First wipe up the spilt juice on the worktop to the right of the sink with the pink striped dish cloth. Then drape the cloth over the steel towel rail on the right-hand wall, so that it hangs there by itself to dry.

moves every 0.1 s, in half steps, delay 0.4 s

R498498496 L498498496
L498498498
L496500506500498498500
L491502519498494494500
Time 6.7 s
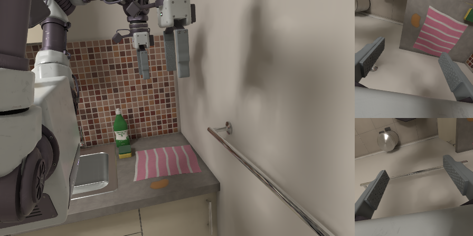C518 R499519396500600500476500597104e459452336 L469533484500600500476500597104e408464474

R496500498 L486506535499492492500
L480512551497488488500
L473520564495486486500e458532533
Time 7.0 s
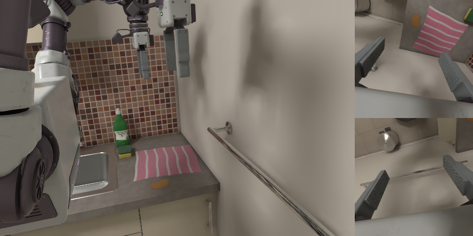C518 R499519396500600500476500597104e459452336 L469533484500600500476500597104e408464474

L469530574495484484500e451542537
L464542580495482484500e449552543
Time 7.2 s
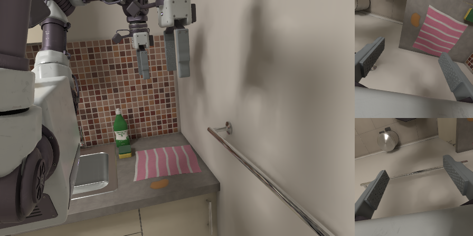C518 R499519396500600500476500597104e459452336 L469534486502600499474501597104e406465475

L460558585493478483500e448568553
L458576587491478485500e450580557
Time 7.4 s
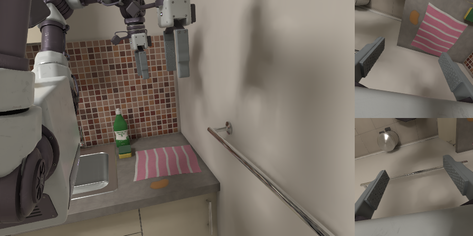C518 R499519396500600500476500597104e459452336 L467535491505600498471503596104e403468478

L460596583491480487500e456592557
L465616574491484489500
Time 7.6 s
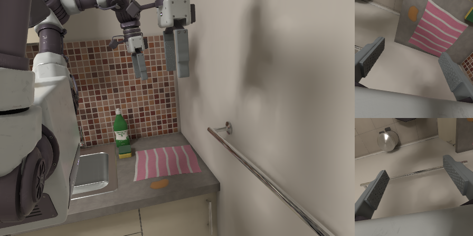C518 R499519397500600500476500597104e459452336 L464538499511599496466507594104e397472482

L472636560490486493500
L483650545490488497500e490620555
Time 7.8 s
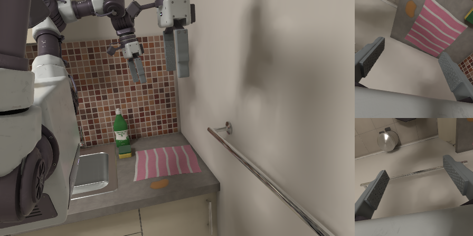C518 R499519396500600500476500597104e459452336 L460543508518598495460512591104e392478487

L496658528490494499500e505620550
L511664513492500501500e525624548
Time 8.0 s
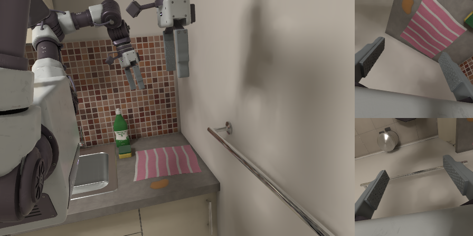C518 R499519396500600500476500597104e459452336 L456553517523597492454518587104e387488493

L522660498496504506500e537612539
L533654482497510510500e558604534
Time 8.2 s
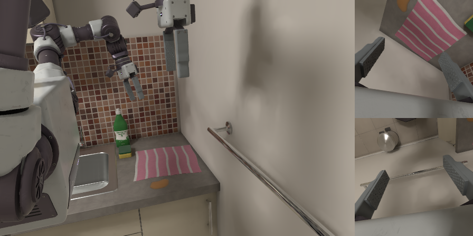C518 R499519397500600500476500597104e459452336 L453567524526596489451523584104e383499498

L544644471501516510500e568598531
L551630465503520510500e579590522
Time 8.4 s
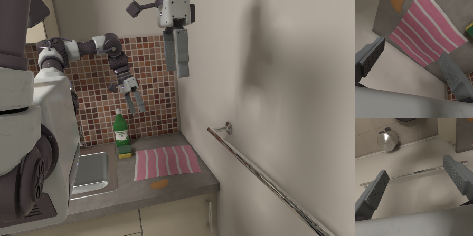C518 R499519396500600500476500597104e459452336 L453583528527595486449527581104e384511504

L555612466507522513500e583576516
L550594467511524513500e586560508
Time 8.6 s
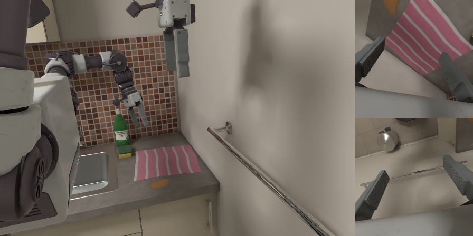C518 R499519397500600500476500597104e459452336 L455600528525595483449528581104e387523508

L556574472515526511500e586544502
L548560479515524511500e580530498
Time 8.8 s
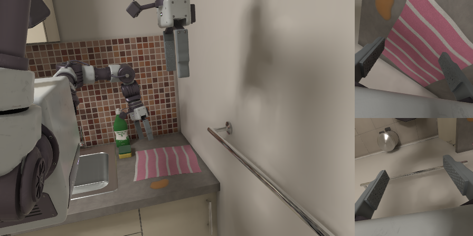C518 R499519396500600500476500597104e459452336 L459615526521596481453527584104e394533511

L547544485517522509500e577522495
L543532491518522507500e573512495
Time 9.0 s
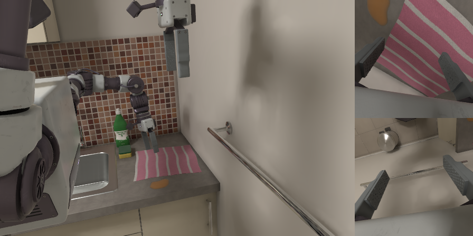C518 R499519396500600500476500597104e459452336 L465628522515597481458524588104e402541512

L536522495516520505500e563508494
L528512498514516505500e551504493
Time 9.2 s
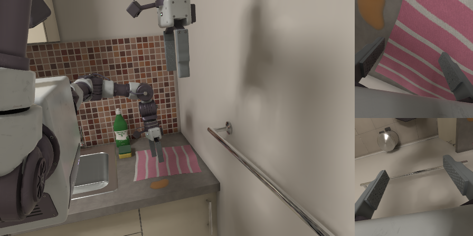C518 R499519396500600500476500597104e459452336 L471636520509598484466518592104e411545512

L520506497510512503500
L512502499508506503500
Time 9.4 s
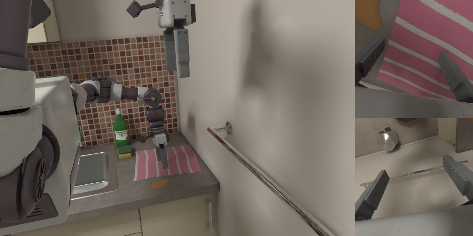C518 R499519396500600500476500597104e459452336 L476641518505599489473512596104e419548512

L506500498
hold
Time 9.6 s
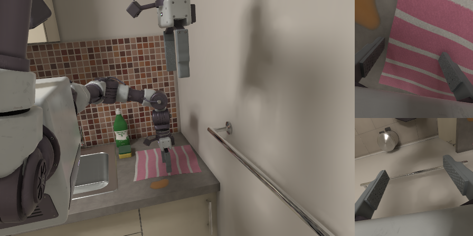C518 R499519396500600500476500597104e459452336 L480644518502600494480506598104e425548511

L498498498
hold
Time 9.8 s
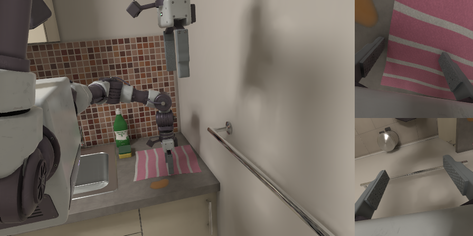C518 R499519396500600500476500597104e459452336 L482645518500600498485502599104e428549511

hold
hold
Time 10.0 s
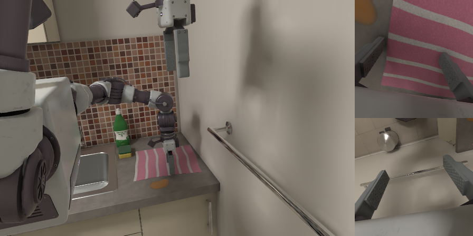C518 R499519396500600500476500597104e459452336 L483645518500600500485500599104e430549511

hold
L496496496
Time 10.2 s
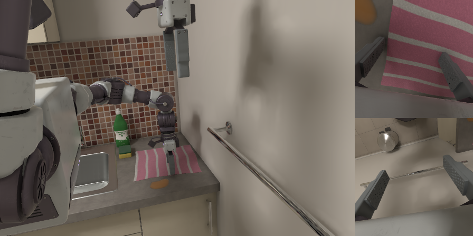C518 R499519396500600500476500597104e459452336 L484645518500600500485500599104e430549511

hold
L496496496
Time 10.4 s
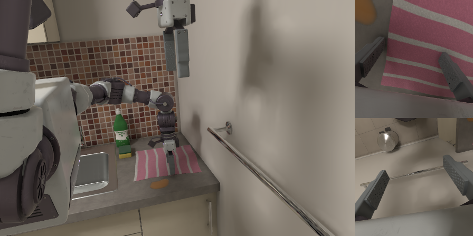C518 R499519396500600500476500597104e459452336 L483645518500600500485500599104e430549511

L498496496500502500500
hold
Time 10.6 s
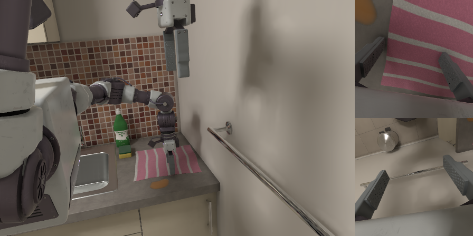C518 R499519396500600500476500597104e459452336 L483645518500600500485500599104e430549511

hold
L498500498500500500460
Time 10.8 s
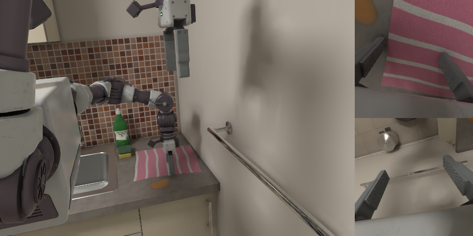C518 R499519396500600500476500597104e459452336 L483645518500600500485500599104e430549511

L498504498500500500460
L498508498500500500460
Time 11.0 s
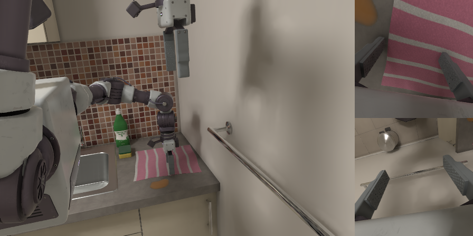C518 R499519396500600500476500597104e459452336 L483645518500600500486500599104e429549511

L498510498500500500460
L498510498500500498465
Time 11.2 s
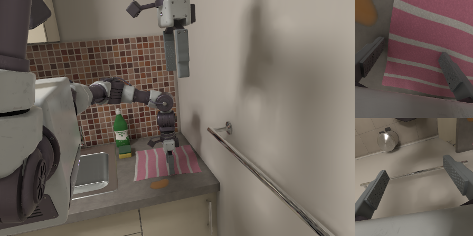C518 R499519396500600500476500597104e459452336 L483645518500600500486500599104e430549511

L498510496
L498510496
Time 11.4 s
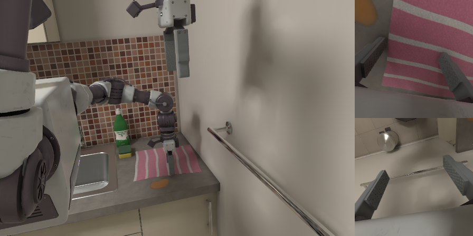C518 R499519396500600500476500597104e459452336 L483645518500600500486500599100e430549511

L498510498
L498510498
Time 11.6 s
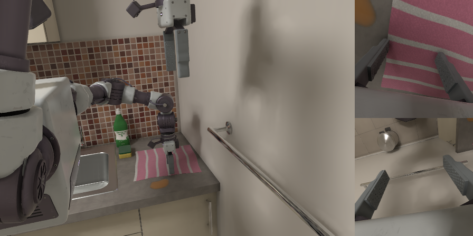C518 R499519396500600500476500597104e459452336 L483647518499600500486500599083e430550510

L498510498
L498498498
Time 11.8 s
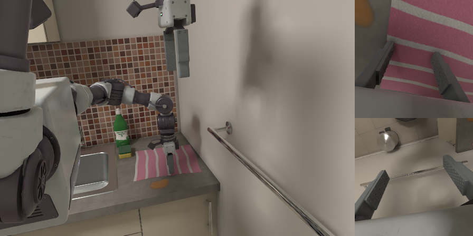C518 R499519396500600500476500597104e459452336 L483648518500600500486500599065e430550510

hold
hold
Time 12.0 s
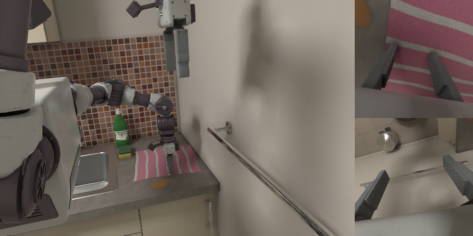C518 R499519396500600500476500597104e459452336 L483649518500600500486500599056e430551510

hold
L498498496
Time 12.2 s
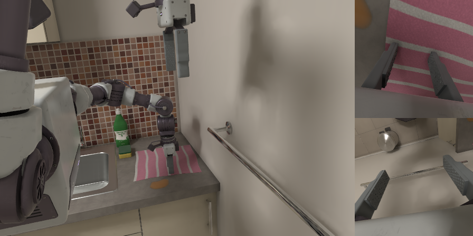C518 R499519396500600500476500597104e459452336 L483649518501600500486500599056e430551510

hold
L498498496500500500497
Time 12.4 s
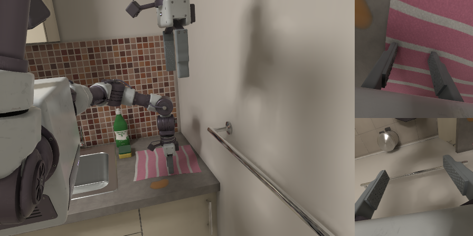C518 R499519396500600500476500597104e459452336 L483649518500600500486500599056e430551510

L500500498
L500502498500500500490
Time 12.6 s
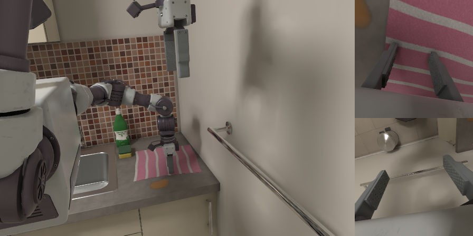C518 R499519397500600500476500597104e459452336 L483649518500600500486500599056e430551510

L498502496
L498504496500500500490
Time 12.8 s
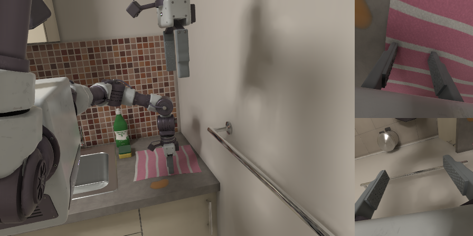C518 R499519396500600500476500597104e459452336 L483649518500600500486500599056e430551510

hold
L498504498500500500490
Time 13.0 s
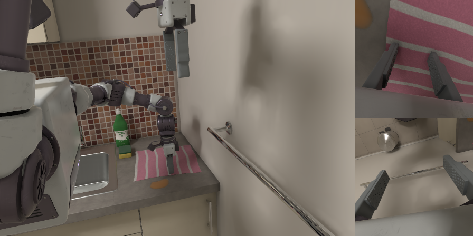C518 R499519396500600500476500597104e459452336 L483650518500600500486500599053e430551510

L498504498502500500490
L498504498502500500490
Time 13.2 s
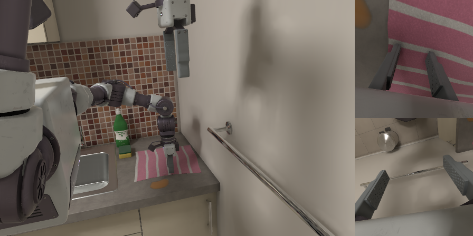C518 R499519396500600500476500597104e459452336 L483650518500600500486500599046e430551510

L498504498500500500490
L498504498500500500490
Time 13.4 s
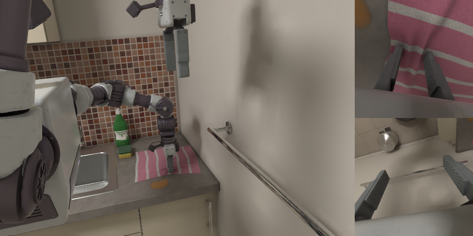C518 R499519396500600500476500597104e459452336 L483650518500600500486500599039e430551510

L498504498500500500491
L498504498500500500493
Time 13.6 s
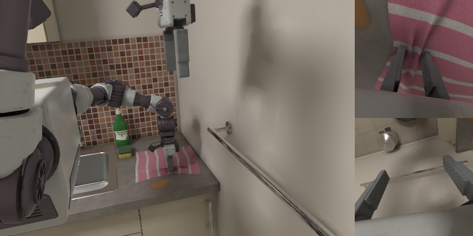C518 R499519396500600500476500597104e459452336 L483651518500600500486500599029e431551510

L498504498500500500495
L498504498
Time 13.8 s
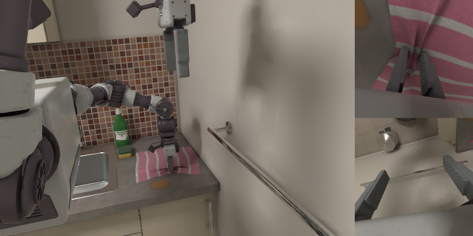C518 R499519396500600500476500597104e459452336 L483651518500600500486500599019e431552510

hold
hold
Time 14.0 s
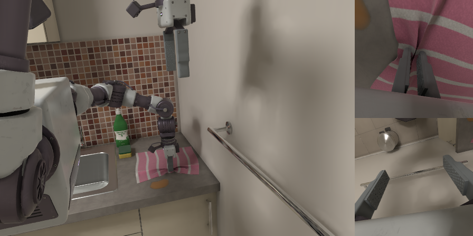C518 R499519396500600500476500597104e459452336 L483652517500600500486500599010e431552510

hold
hold
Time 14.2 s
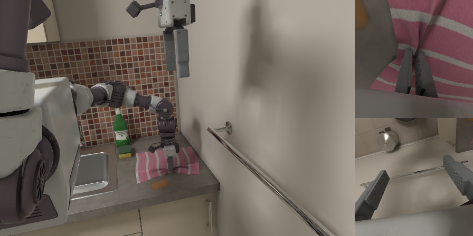C518 R499519396500600500476500597104e459452336 L483652518500600500486500599008e431552510

hold
hold
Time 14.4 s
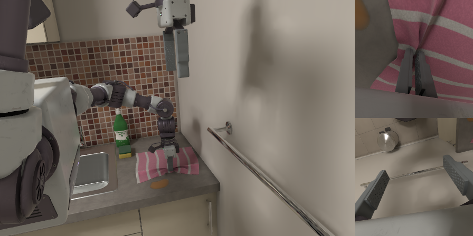C518 R499519396500600500476500597104e459452336 L483652518500600500486500599007e431552510

hold
hold
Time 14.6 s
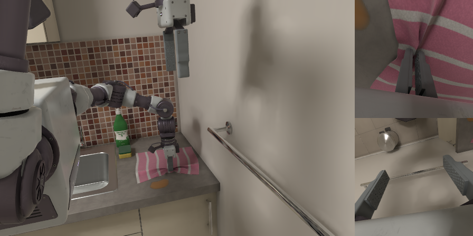C518 R499519396500600500476500597104e459452336 L483652518500600500486500599007e431552510

hold
hold
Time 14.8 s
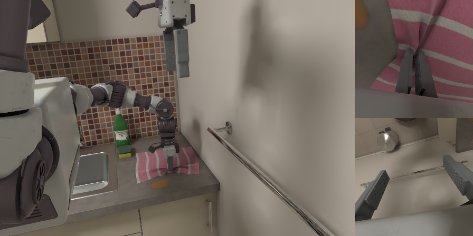C518 R499519396500600500476500597104e459452336 L483652518500600500486500599007e431552510

hold
hold
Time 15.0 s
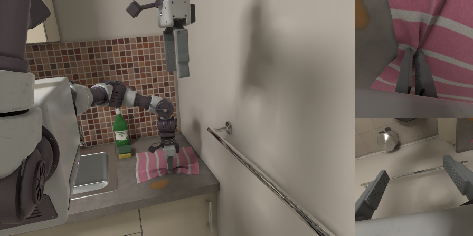C518 R499519396500600500476500597104e459452336 L483652518500600500486500599007e431552510

hold
hold
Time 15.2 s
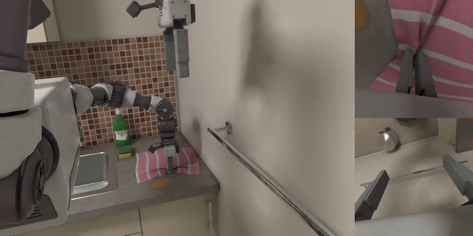C518 R499519396500600500476500597104e459452336 L483652518500600500486500599007e431552510

hold
hold
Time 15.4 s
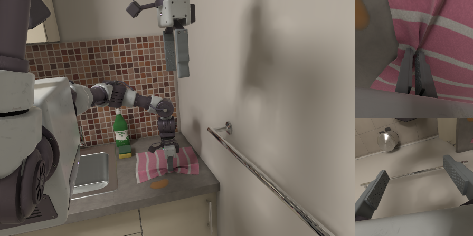C518 R499519396500600500476500597104e459452336 L483652518500600500486500599007e431552510

hold
hold
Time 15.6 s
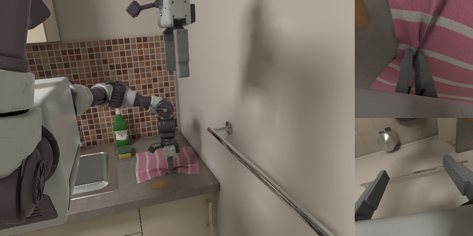C518 R499519396500600500476500597104e459452336 L483652518500600500486500599007e431552510

hold
hold
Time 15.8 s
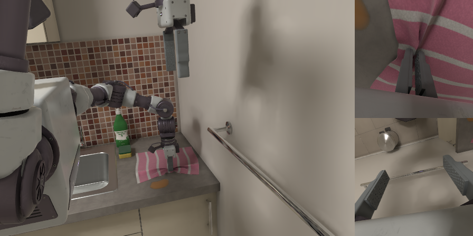C518 R499519396500600500476500597104e459452336 L483652518500600500486500599007e431552510

hold
hold
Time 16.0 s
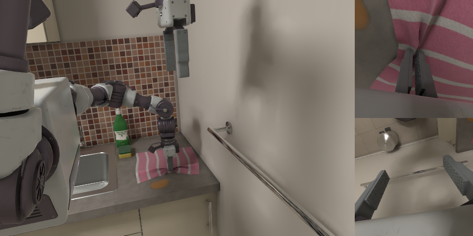C518 R499519396500600500476500597104e459452336 L483652518500600500486500599007e431552510

hold
hold
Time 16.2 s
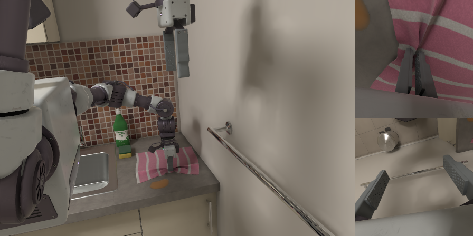C518 R499519396500600500476500597104e459452336 L483652518500600500486500599007e431552510

hold
hold
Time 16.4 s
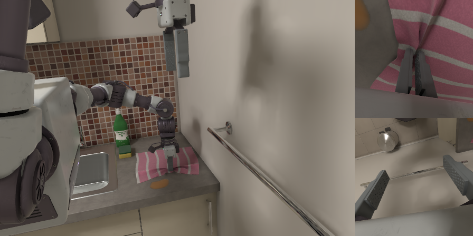C518 R499519396500600500476500597104e459452336 L483652518500600500486500599007e431552510

hold
hold
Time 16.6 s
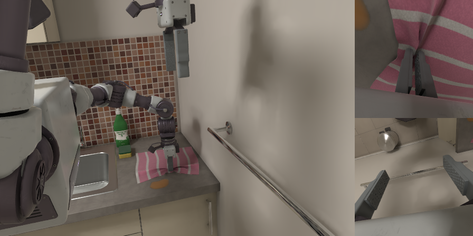C518 R499519396500600500476500597104e459452336 L483652518500600500486500599007e431552510

hold
hold
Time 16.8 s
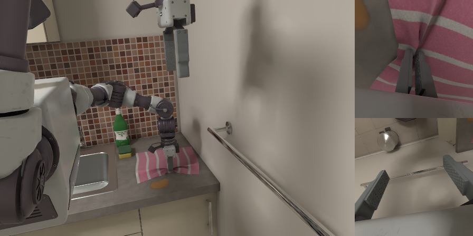C518 R499519396500600500476500597104e459452336 L483652518500600500486500599007e431552510

R497506492 L493502487
R495514484500502502500 L490502473
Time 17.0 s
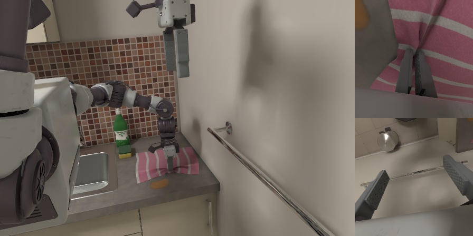C518 R499519396500600500476500597104e459452336 L483652518500600500486500599007e431552510

R494526470498504506500 L481500455498500502500
R493538455497504508500 L476500438
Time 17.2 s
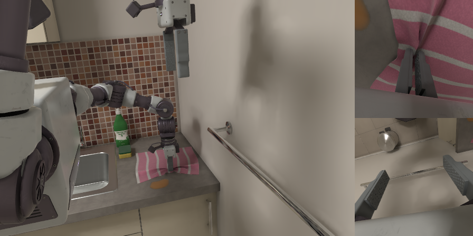C518 R499519396500600500476500597104e459452336 L483652518500600500486500599007e431552510

R490550443497504510500 L475500428
R485558433497506512500 L475500428498500502500
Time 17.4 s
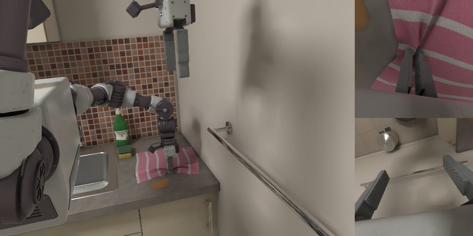C518 R499520396500600500476500597104e459452336 L483652517500600500486500599007e430552510

R481560430495506512500 L477500434496500502500
R480558434495504510500e546516449 L480500444
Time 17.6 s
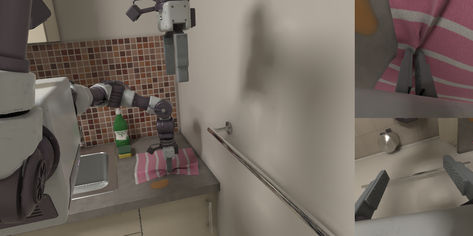C518 R498522394498600499477500597104e461452333 L482652513500600499486501599007e429552510

R480552440495504508500e547520451 L479502450496500500500
R482542449498502506500e537518458 L479502452
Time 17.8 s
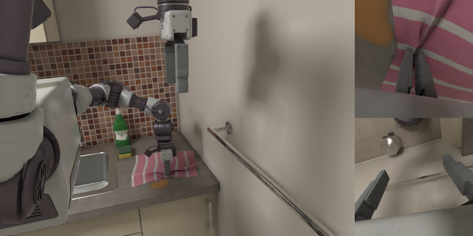C518 R498527389495600498479501598104e464453328 L479652507500600499486501599007e427552511

R487530463498502504500e526514474 L481502451
R490518475e519512485 L482500449498500502500
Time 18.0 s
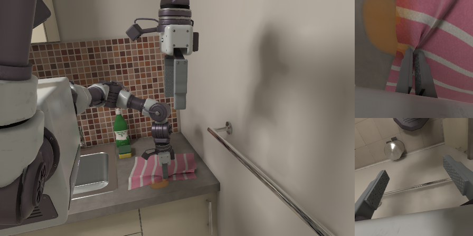C518 R496534381491600497481501598104e468454322 L477651500499600498486502599007e426552511

R495508488e512508497 L486500449496502502500
L489500453
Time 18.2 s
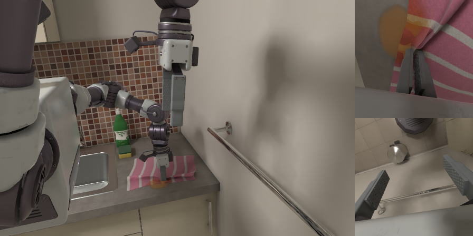C518 R494539375488599496482502598104e473456316 L475651495499600497486503599003e425552511

L493500455
L495500456498502500500
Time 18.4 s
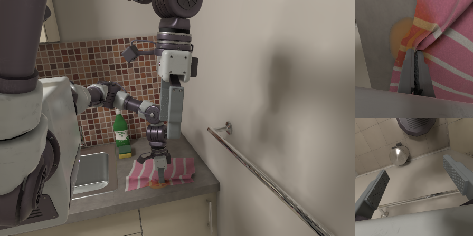C518 R493543372486599495483502598104e475458313 L474651491499600497486503599003e424552511

L495500454496502500500
L495500454
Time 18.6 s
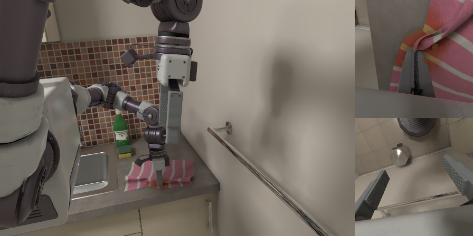C518 R492544370486599495483503599104e477458311 L472651486499600496486504599003e425553511

L493500453498502498500
L493500453498502498500
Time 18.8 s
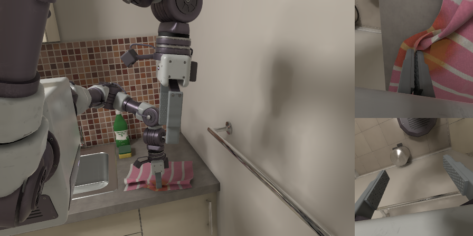C518 R492544370486599495483503599104e477458311 L472651482499600495487505599003e426554511

L493500455
L495500456496502500500e524502494
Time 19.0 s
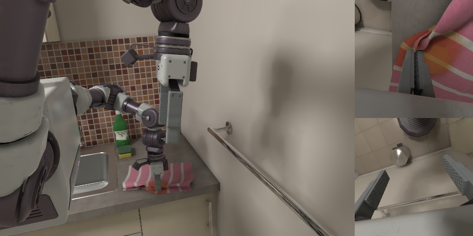C518 R492544370486599495483503599104e477458312 L471651477499600494488506599003e427555510

L495500454e524504494
L497498456
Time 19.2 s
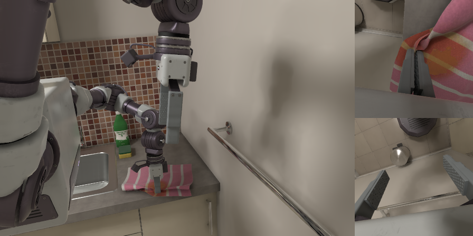C518 R492544370486599495483503599104e477458312 L471651473499600494488506599003e428555510

L495498454498502500500
L495498458
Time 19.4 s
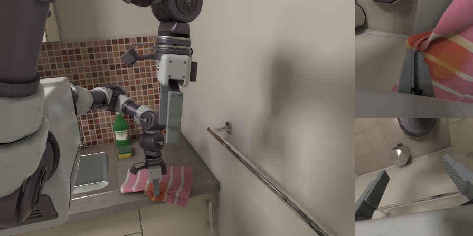C518 R492544370486599495483503599104e477458312 L470651469500600493489507599003e430556509

L495498462498502500500
L496498470
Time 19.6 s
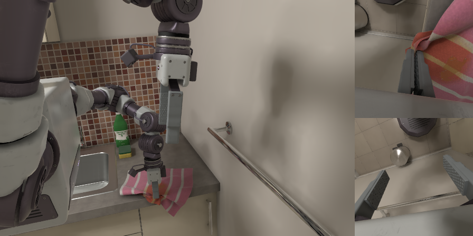C518 R492544370486599495483503599104e477458312 L470652465500600492489508599003e432556509

L497498482498500500500
L497498492
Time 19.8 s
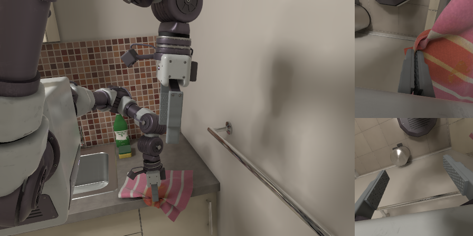C518 R492544370486599495483503599104e477458312 L470652460500600491490509599003e434558508

hold
hold
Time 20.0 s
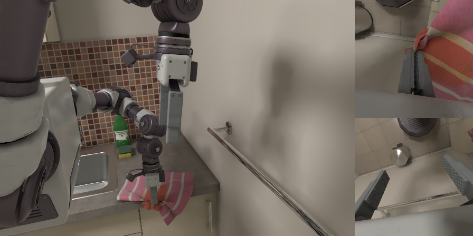C518 R492544370486599495483503599104e477458312 L469652456500600491490509599003e437559507

hold
hold
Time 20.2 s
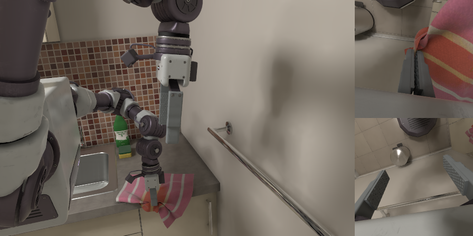C518 R492544370486599495483503599104e477458312 L469652454500600490491510599003e438560507

hold
R497498492
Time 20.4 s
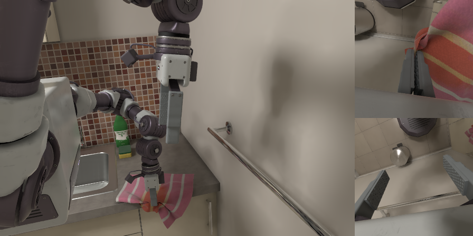C518 R492544370486599495483503599104e477458312 L469652454500599490490510599003e437560507

hold
hold
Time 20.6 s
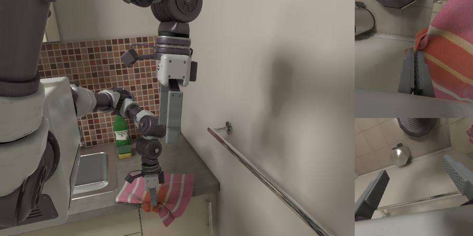C518 R492544371486599495483503599104e477458312 L469652454500599490490510599003e437560507

hold
hold
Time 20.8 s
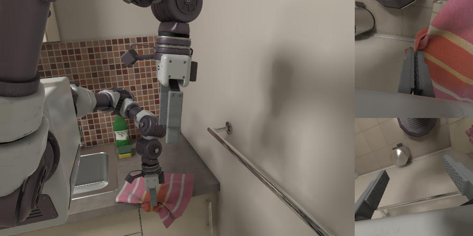C518 R492544370486599495483503599104e477458312 L469652454500599490490510599003e437560507

hold
L506488494500502498500
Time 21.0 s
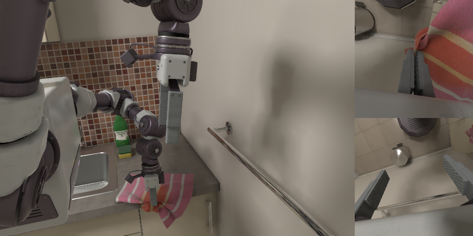C518 R492544370486599495483503599104e477458311 L469652454500599490490510599003e437560507

L517474491500506496500
L533450484500510494500e536464497
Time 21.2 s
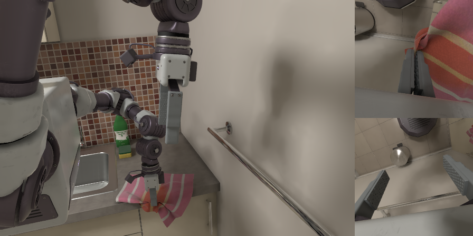C518 R492544370486599495483503599104e477458311 L469652454500599490490510599003e437560507

L546430479500514494500e557434494
R498500496 L556412476501516492500e563418488
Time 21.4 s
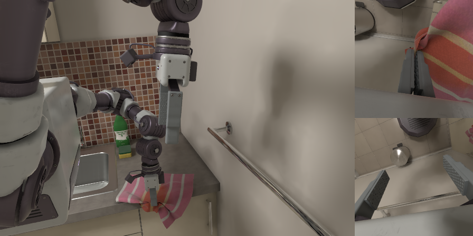C518 R492544370486599495483503599104e477458311 L469652454500599490490510599003e437560507

L560406474501518492500e559412484
Re504500504 L560400472501520490500e554406480
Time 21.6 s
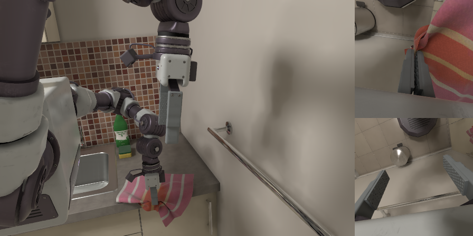C518 R492544370486599495483503599104e477458311 L471649454501599490492510599003e438559507

L558398470503520490500e550404475
L554398468503520488500e542402469
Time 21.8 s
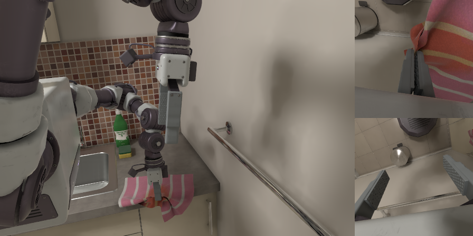C518 R492544370486599495483503599104e477458311 L475643452503599489497511599003e444553506

L553398466503520488500e532410470
L551396463503520488500e526418468
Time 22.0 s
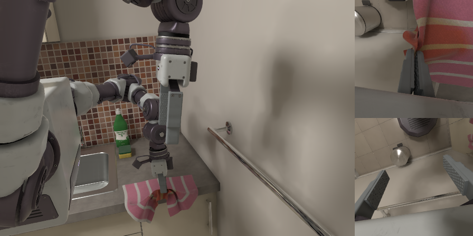C518 R492544370486599495483503599104e477458311 L481633449505599490504510599003e450544505

L547396461505520486500e521412463
L543396461505518486500e515412461
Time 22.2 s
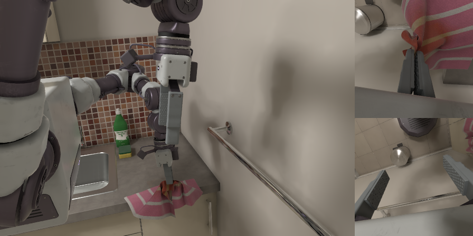C518 R492544370486599495483503599104e477458311 L488623447508599490511509599003e454534503

L539392461505518486500e506420464
L533392458505518484500e502430466
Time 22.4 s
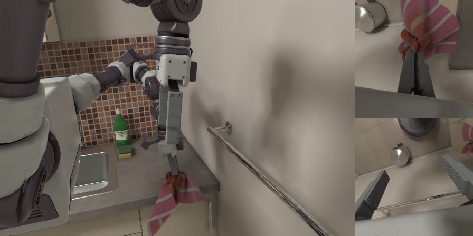C518 R492544370486599495483503599104e477458311 L493612443512599490519508598003e458524500

L529390458505518482500e495428464
L523390457505518482500e481416461
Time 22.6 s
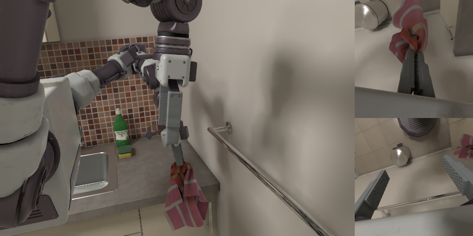C518 R492544370486599495483503599104e477458311 L498602440516598491526505597003e460515496

L521388459507518482500e475418458
L523386461507518482500e477430460
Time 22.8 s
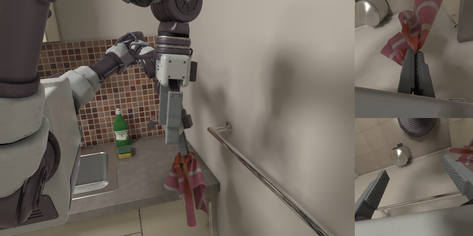C518 R492544370486599495483503599104e477458311 L503591436520598491532502595003e460506492

L527390464507518482500e480444467
L534390468505516480500e482452467
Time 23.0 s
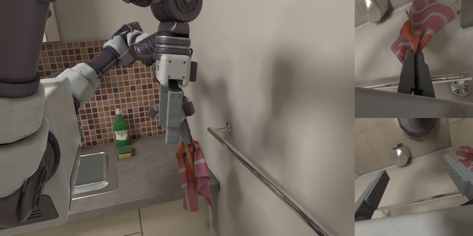C518 R492544370486599495483503599104e477458311 L506580432526596492538498592003e460499489

L540390473508516478500e475446462
L544388477508514478500e467444458
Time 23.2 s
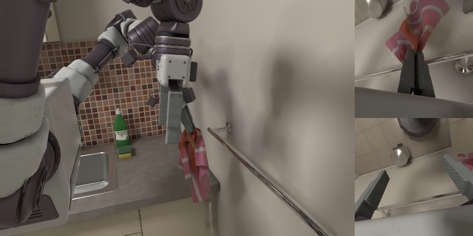C518 R492544370486599495483503599104e477458311 L508568428531595492544493590003e457489484

L546386477508514478500e473450458
L550390477508514478500e485464463
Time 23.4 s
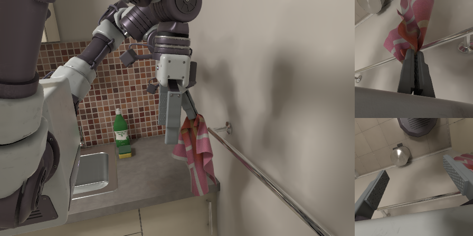C518 R492544370486599495483503599104e477458311 L511557424536593492549488587003e454483481

L556396480508516476500e497472464
L567416485508514478500e508482466
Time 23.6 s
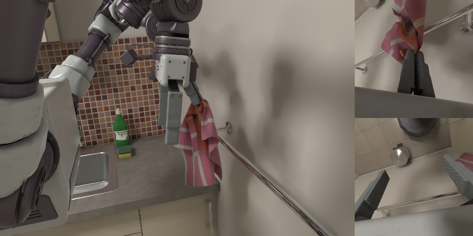C518 R492544370486599495483503599104e477458311 L515546421542590492552483583003e452478477

L579434489507514480500e520490467
L585454494507512482500e530500470
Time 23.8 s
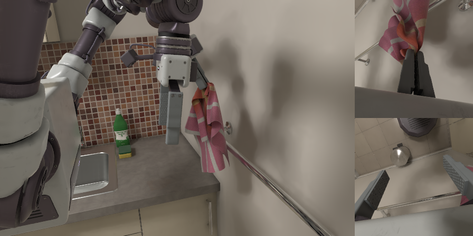C518 R492544370486599495483503599104e477458311 L520534419549587492555477580003e448472473

L584468496505510482500e540510479
L566480499505508486500e537512487
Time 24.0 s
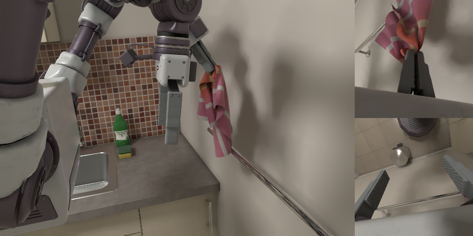C518 R492544370486599495483503599104e477458311 L526523417555583492557470576003e447469469

L540488499503504490500
L516494499
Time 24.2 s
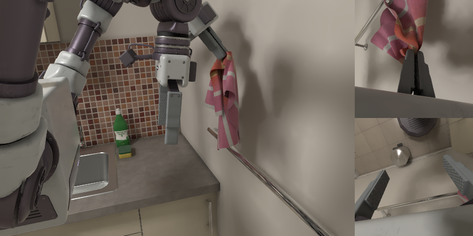C518 R492544370486599495483503599104e477458311 L534516416559580491559464572003e449468465

hold
hold
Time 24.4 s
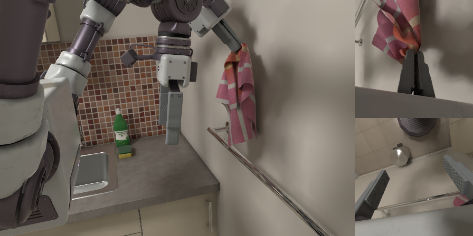C518 R492544370486599495483503599104e477459311 L543513415563577490560460569003e452468463

L498498500
hold
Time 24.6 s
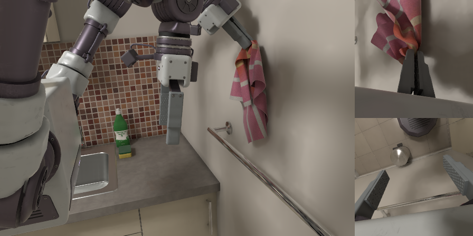C518 R492544370486599495483503599104e477458311 L548511415565575490560457568003e455469462

hold
hold
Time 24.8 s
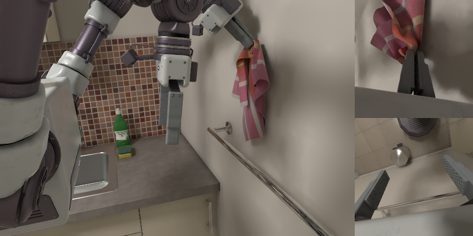C518 R492544370486599495483503599104e477458311 L549511415566574490559456568003e455469462

hold
L494500500
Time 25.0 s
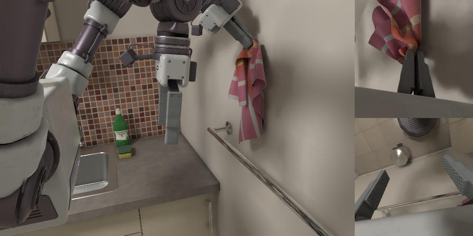C518 R492544370486599495483503599104e477458311 L548511415566574490559456568003e455469462

hold
hold
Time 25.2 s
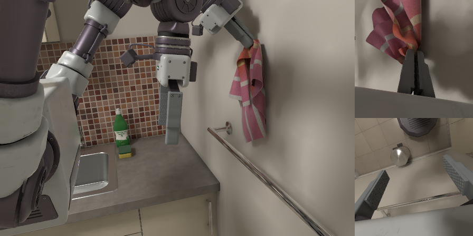C518 R492544370486599495483503599104e477458311 L549511416566574490559456568003e455469462

hold
hold
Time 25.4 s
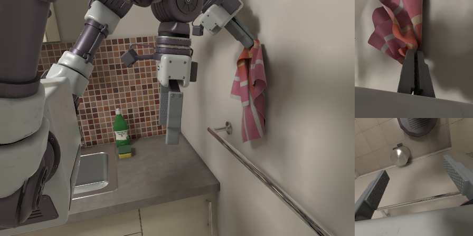C518 R492544370486599495483503599104e477458311 L549511415566574490559456568003e455469462

hold
hold
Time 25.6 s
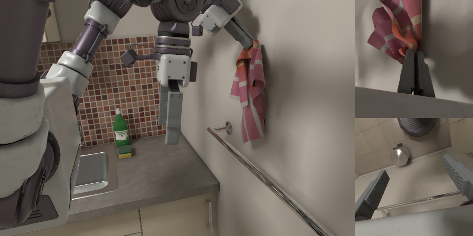C518 R492544370486599495483503599104e477458311 L548511416566574490559456568003e455469462

hold
hold
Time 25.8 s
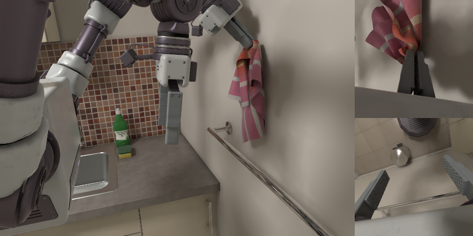C518 R492544370486599495483503599104e477458311 L548511416566574490559456568003e455469462

hold
hold
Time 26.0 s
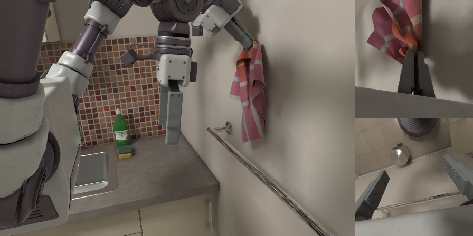C518 R492544370486599495483503599104e477458311 L549511416566574490559456568003e455469462

hold
hold
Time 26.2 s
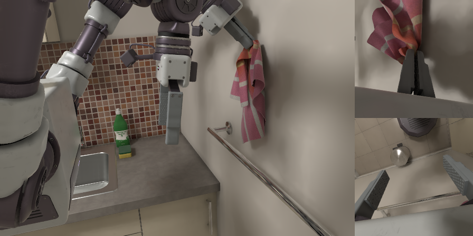C518 R492544370486599495483503599104e477458311 L549511416566574490559456568003e455469462

hold
hold
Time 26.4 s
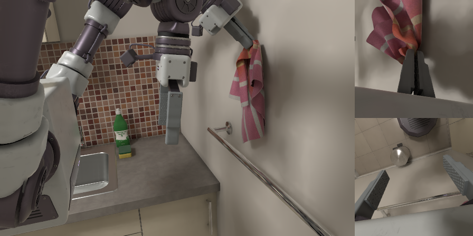C518 R492544370486599495483503599104e477458311 L548511416566574490559456568003e455469462

hold
hold
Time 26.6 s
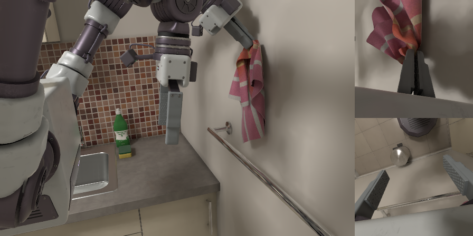C518 R492544370486599495483503599104e477458311 L548511416566574490559456568003e455469462

hold
hold
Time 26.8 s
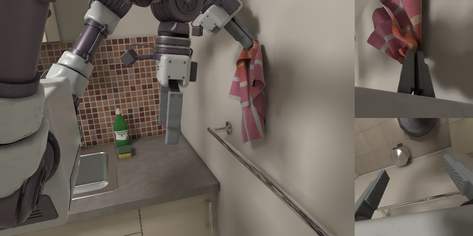C518 R492544370486599495483503599104e477458311 L549511416566574490559456568003e455469462

hold
L496508500
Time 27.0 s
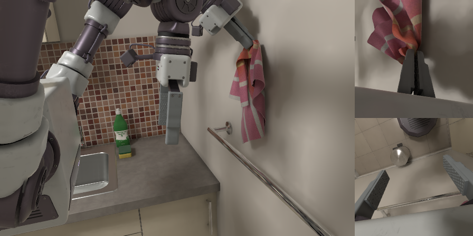C518 R492544370486599495483503599104e477458311 L548511416566574490559456568003e455469462

L496522498502502500500
L496546498
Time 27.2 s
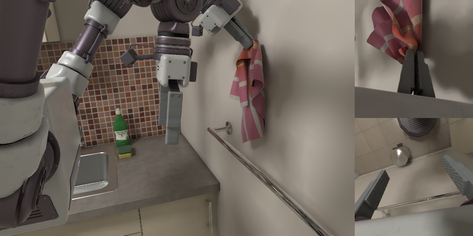C518 R492544370486599495483503599104e477458311 L548511416566574490559456568003e455469462

L498566500504502502500
L496582500504502502500
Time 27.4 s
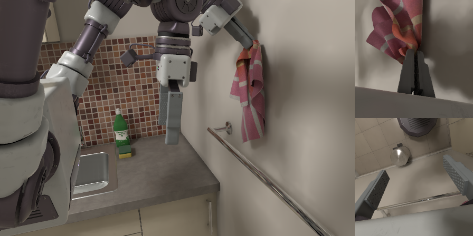C518 R492544370486599495483503599104e477458311 L548511416566574490559456568003e455469462

L496586500504504502500e525530518
L494588498504504502500e525532518
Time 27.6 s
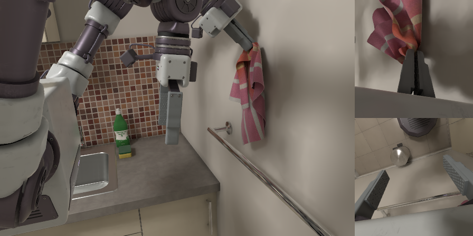C518 R492544370486599495483503599104e477458311 L548514416566574490560456567003e456470463

L494588500e527532514
L494586498504502500500
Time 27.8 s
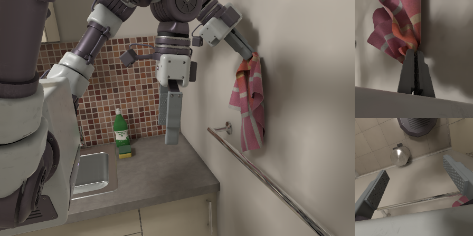C518 R492544370486599495483503599104e477458311 L548520416566575490560456566003e458472465

L496586500504504502500
L496586498504504502500
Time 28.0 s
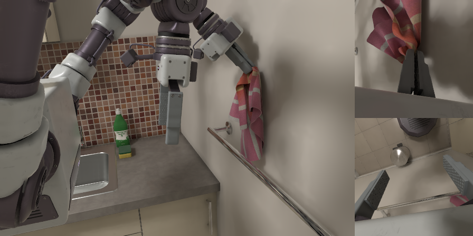C518 R492544370486599495483503599104e477458311 L548529416565575490561455565003e460475467

L494588498504504502500
L482584495504504502500e530534502
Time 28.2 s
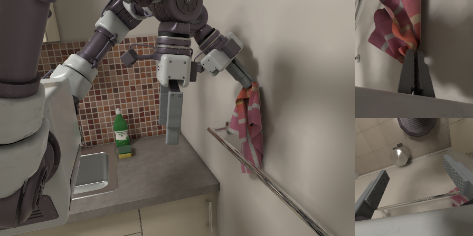C518 R492544370486599495483503599104e477458311 L548539416565576491562455564003e463479468

L470574492504504504500e522526500
L447548486501504508500e508510501
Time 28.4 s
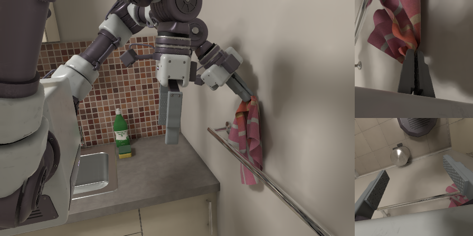C518 R492544370486599495483503599104e477458311 L548548416564576491563454563003e466482469

L427528481499504512500e496498502
L419516480499502514500
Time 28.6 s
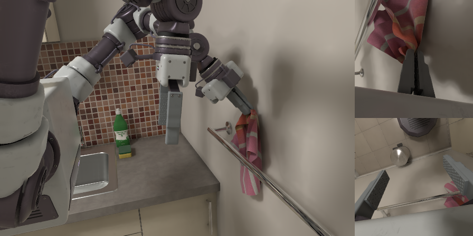C518 R492544370486599495483503599104e477458311 L548557416563577491564454561003e469486470

L421524480499502514500
L431540481499502514500
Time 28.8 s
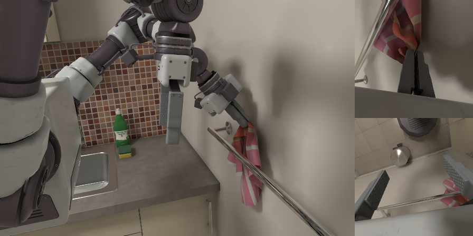C518 R492544370486599495483503599104e477458311 L545565415562578491566454560003e471489470

L447556486499502514500
L463568491501502514500
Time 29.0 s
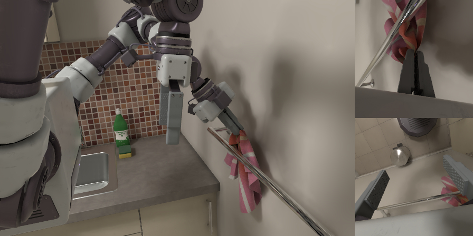C518 R492544370486599495483503599104e477458311 L539568413559580490568457559003e471488470

L476570494501500510500e533534492
L488568497502500506500e535538490
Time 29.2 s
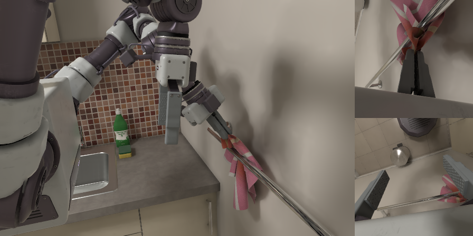C518 R492544370486599495483503599104e477458311 L530571411555583490571460559003e470487470

L500560500e533542492
L512554503502498498500
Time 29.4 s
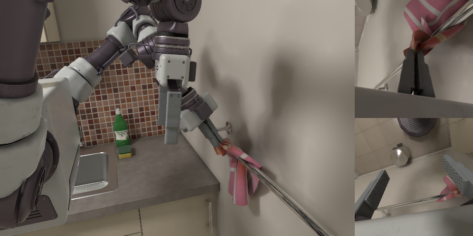C518 R492544370486599495483503599104e477458311 L525576410551585489573464558003e472489469

L518552505
L516542503
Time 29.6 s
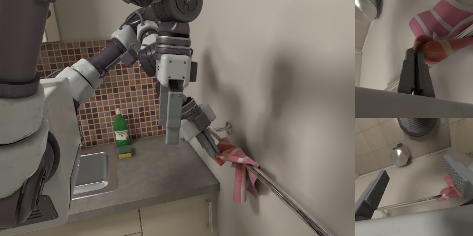C518 R492544370486599495483503599104e477458311 L522584410548587490574466558003e475492468

L512528503500498498500
L504514502
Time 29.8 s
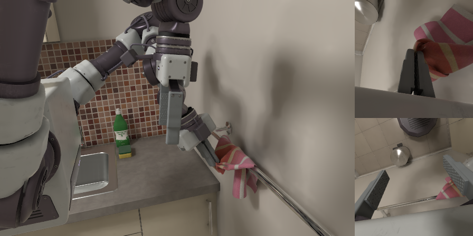C518 R492544370486599495483503599104e477458311 L523590410547588490575467558003e479496467

L500504500500500498500
hold
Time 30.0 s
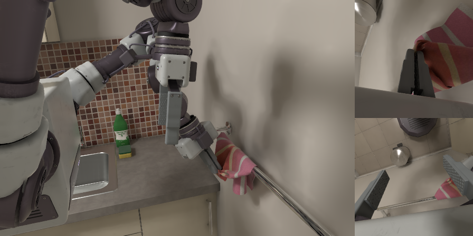C518 R492544370486599495483503599104e477458311 L524596410547588491574466558003e482501467

hold
hold
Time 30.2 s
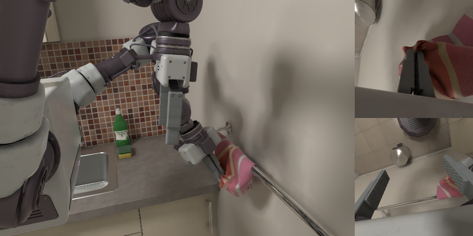C518 R492544370486599495483503599104e477458311 L526599410548587491574466558003e484504467

L498498500
hold
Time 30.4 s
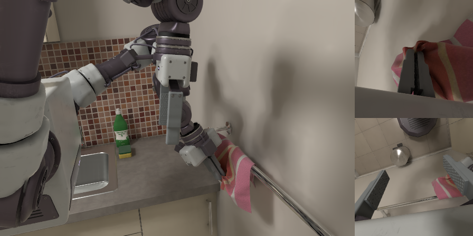C518 R492544370486599495483503599104e477458311 L526600411548587491573465559003e484505467

L498496500
hold
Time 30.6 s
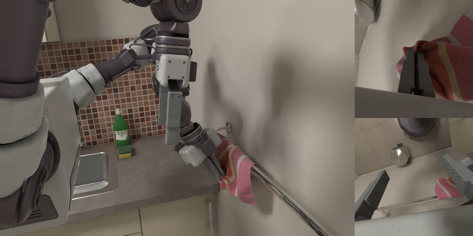C518 R492544370486599495483503599104e477458311 L526600410548587491573465558003e484505467

hold
hold
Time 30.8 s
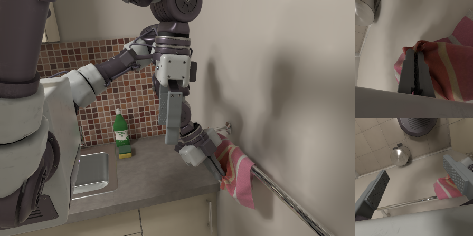C518 R492544370486599495483503599104e477458311 L526600410548587491573465558003e484505467

hold
hold
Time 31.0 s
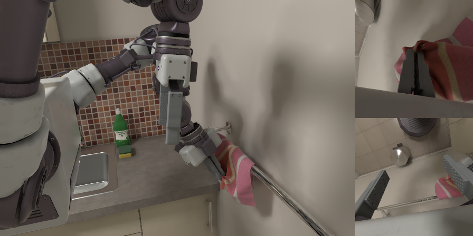C518 R492544370486599495483503599104e477458311 L526600411548587491573465558003e484505467

hold
hold
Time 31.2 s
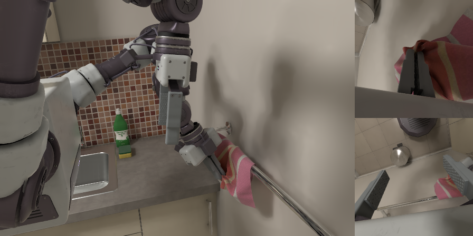C518 R492544370486599495483503599104e477458311 L526600411548587491573465558003e484505467

hold
hold
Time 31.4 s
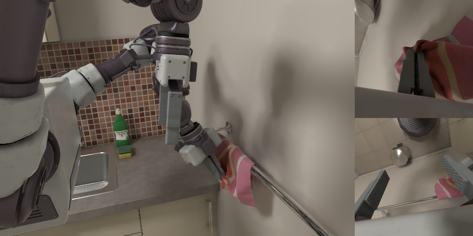C518 R492544370486599495483503599104e477458311 L526600411548587491573465558003e484505467

hold
hold
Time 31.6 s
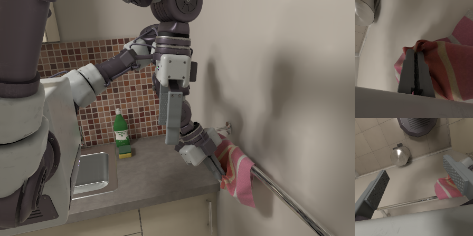C518 R492544370486599495483503599104e477458311 L527600411548587491573465558003e484505467

hold
hold
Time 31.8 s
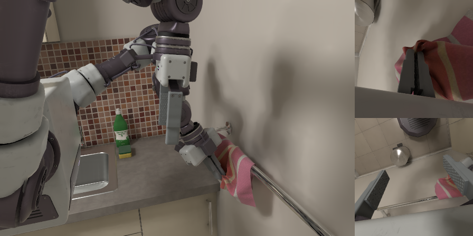C518 R492544370486599495483503599104e477458311 L526600411548587491573465558003e484505467

hold
hold
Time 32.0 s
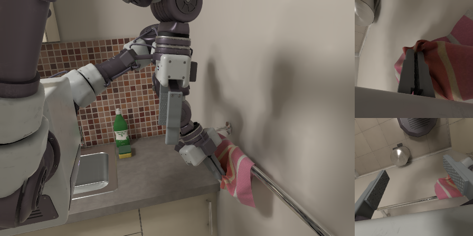C518 R492544370486599495483503599104e477458311 L526600411548587491573465558003e484505467

hold
hold
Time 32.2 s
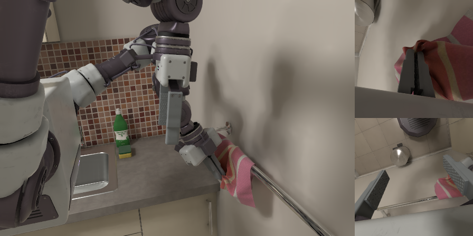C518 R492544370486599495483503599104e477458311 L526600411548587491573465558003e484505467

hold
L498500500500500500519
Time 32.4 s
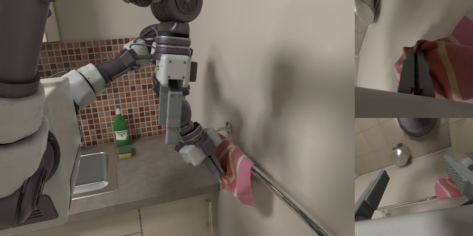C518 R492544370486599495483503599104e477458311 L526600411548587491573465558003e484505467

hold
hold
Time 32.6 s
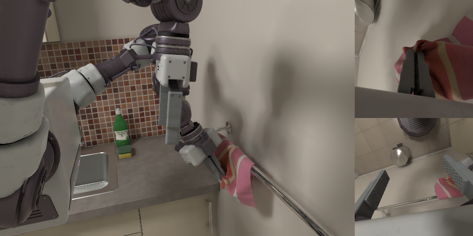C518 R492544370486599495483503599104e477458311 L526600411548587491573465558003e484505467

hold
hold
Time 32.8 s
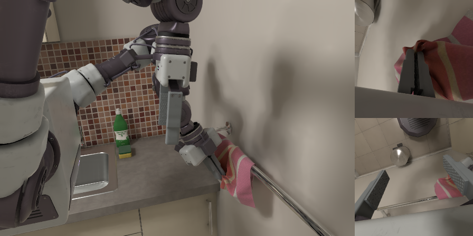C518 R492544370486599495483503599104e477458311 L526600411548587491573465558003e484505467

hold
L496496498
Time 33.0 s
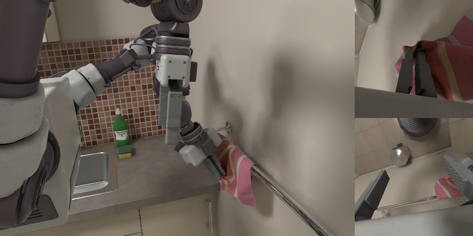C518 R492544370486599495483503599104e477458311 L527600411548587491573465558010e484505467

L490492497
L482488495500500500507
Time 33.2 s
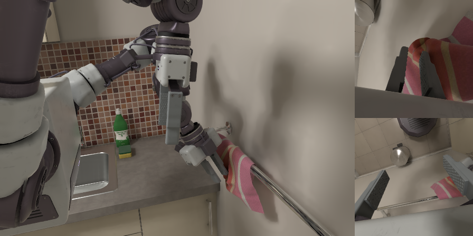C518 R492544370486599495483503599104e477458311 L527600411548587491573465558022e484505467

L469478490
L455470485500500500515
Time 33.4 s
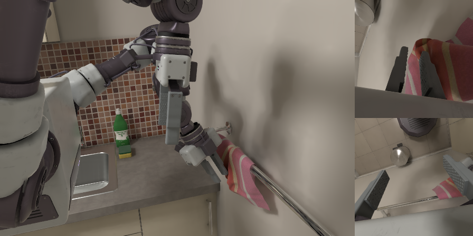C518 R492544370486599495483503599104e477458311 L527600411548587491573465558022e484505467

L441460482
L435456481500500500507e480442469
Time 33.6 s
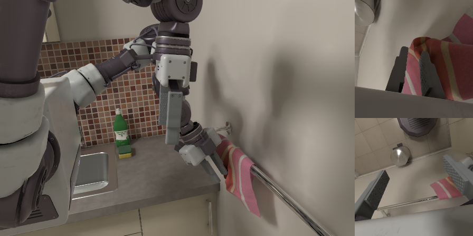C518 R492544370486599495483503599104e477458311 L526599411548587491573465558022e483504467

L443462482e478438464
L453470483502502502503e457398431
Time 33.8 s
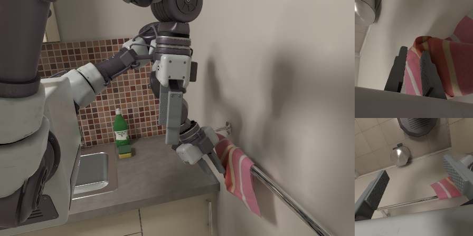C518 R492544370486599495483503599104e477458311 L523598410548587491573465559028e483502466

L457488481502504506500e431360375
L469492490502502506500e408358323
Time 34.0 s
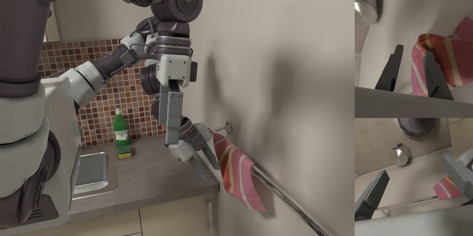C518 R492544370486599495483503599104e477458311 L518594408548587491573465559037e482498464

L488484501502496502500e415398338
L500482504500496498500e450454412
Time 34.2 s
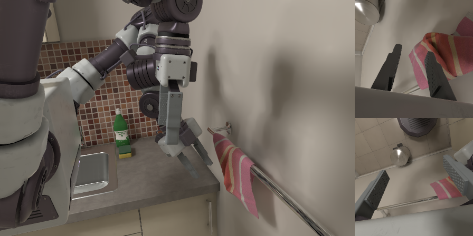C518 R492544370486599495483503599104e477458311 L512589407549587491573465559043e479490460

L502492504e485490479
Le500500502
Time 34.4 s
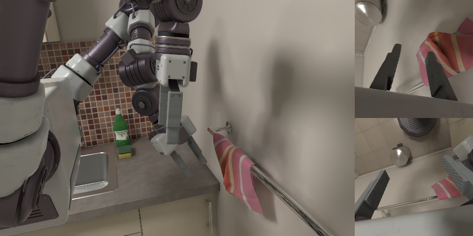C518 R492544370486599495483503599104e477458311 L508588405547588491574466557045e473476448

hold
hold
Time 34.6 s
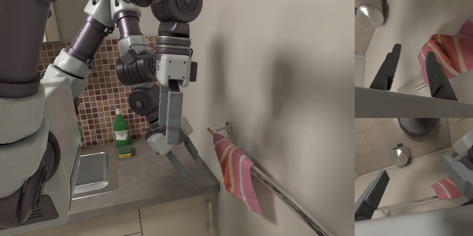C518 R492544369486599495483503599104e477458311 L506587405547588493574466558045e463464429

hold
hold
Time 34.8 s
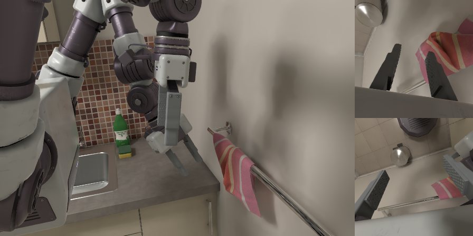C518 R492544368486599495483502599104e477458311 L506586404547588493573465558045e461463426

hold
hold
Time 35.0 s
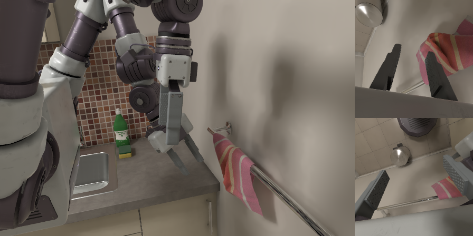C518 R492544370486599495483503599104e477458311 L507586406547588492573466559045e461463426

hold
hold
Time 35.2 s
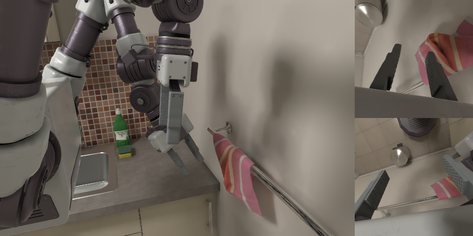C518 R492544370486599495483503599104e477458311 L507586406547588492574466559045e461463426

hold
L496498498
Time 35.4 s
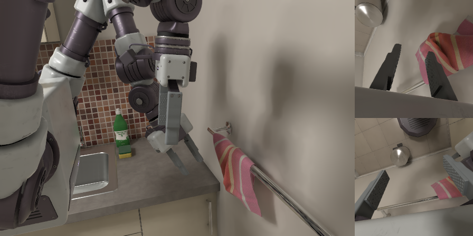C518 R492544369486599495483503599104e477458311 L507586405547588492574466558045e461463426

L496498498
hold
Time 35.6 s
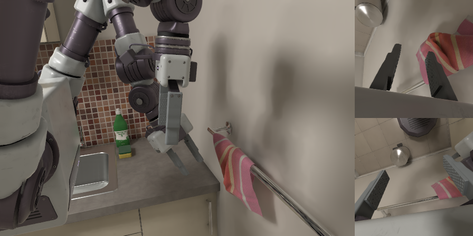C518 R492544369486599495483503599104e477458311 L507586405547588492574466558045e461463426

hold
hold
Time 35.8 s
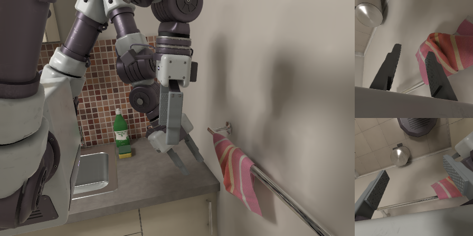C518 R492544370486599495483503599104e477458311 L507586405547588492574466558045e461463426

hold
hold
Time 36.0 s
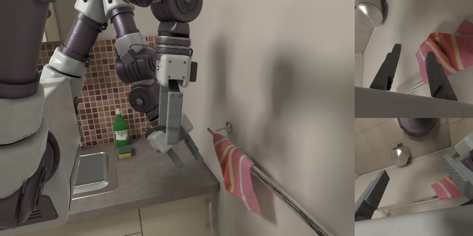C518 R492544369486599495483503599104e477458311 L507586405547588492574466558045e461463426

hold
hold
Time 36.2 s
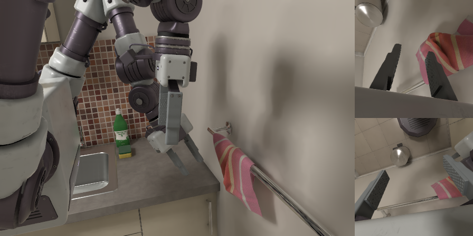C518 R492544369486599495483503599104e477458311 L507586405547588492574466558045e461463426

hold
hold
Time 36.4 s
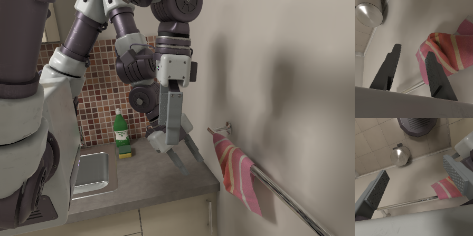C518 R492544369486599495483503599104e477458311 L507586405547588492574466558045e461463426

hold
hold
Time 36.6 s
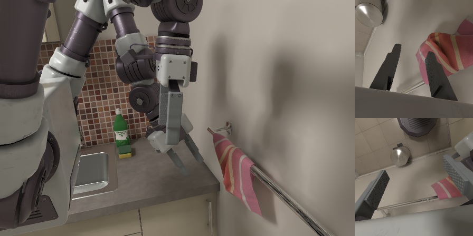C518 R492544369486599495483503599104e477458311 L507586405547588492574466558045e461463426

hold
hold
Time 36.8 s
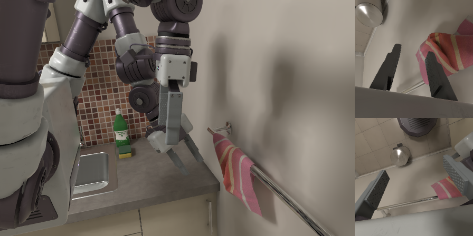C518 R492544369486599495483503599104e477458311 L507586405547588492574466558045e461463426

hold
hold
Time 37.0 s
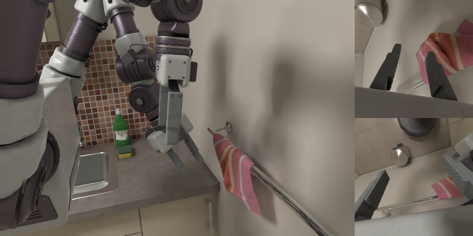C518 R492544369486599495483503599104e477458311 L507586405547588492574466558045e461463426

hold
hold
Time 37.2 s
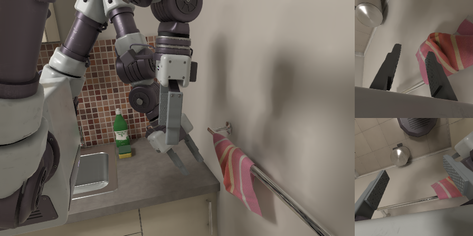C518 R492544369486599495483503599104e477458311 L507586405547588492574466558045e461463426

done
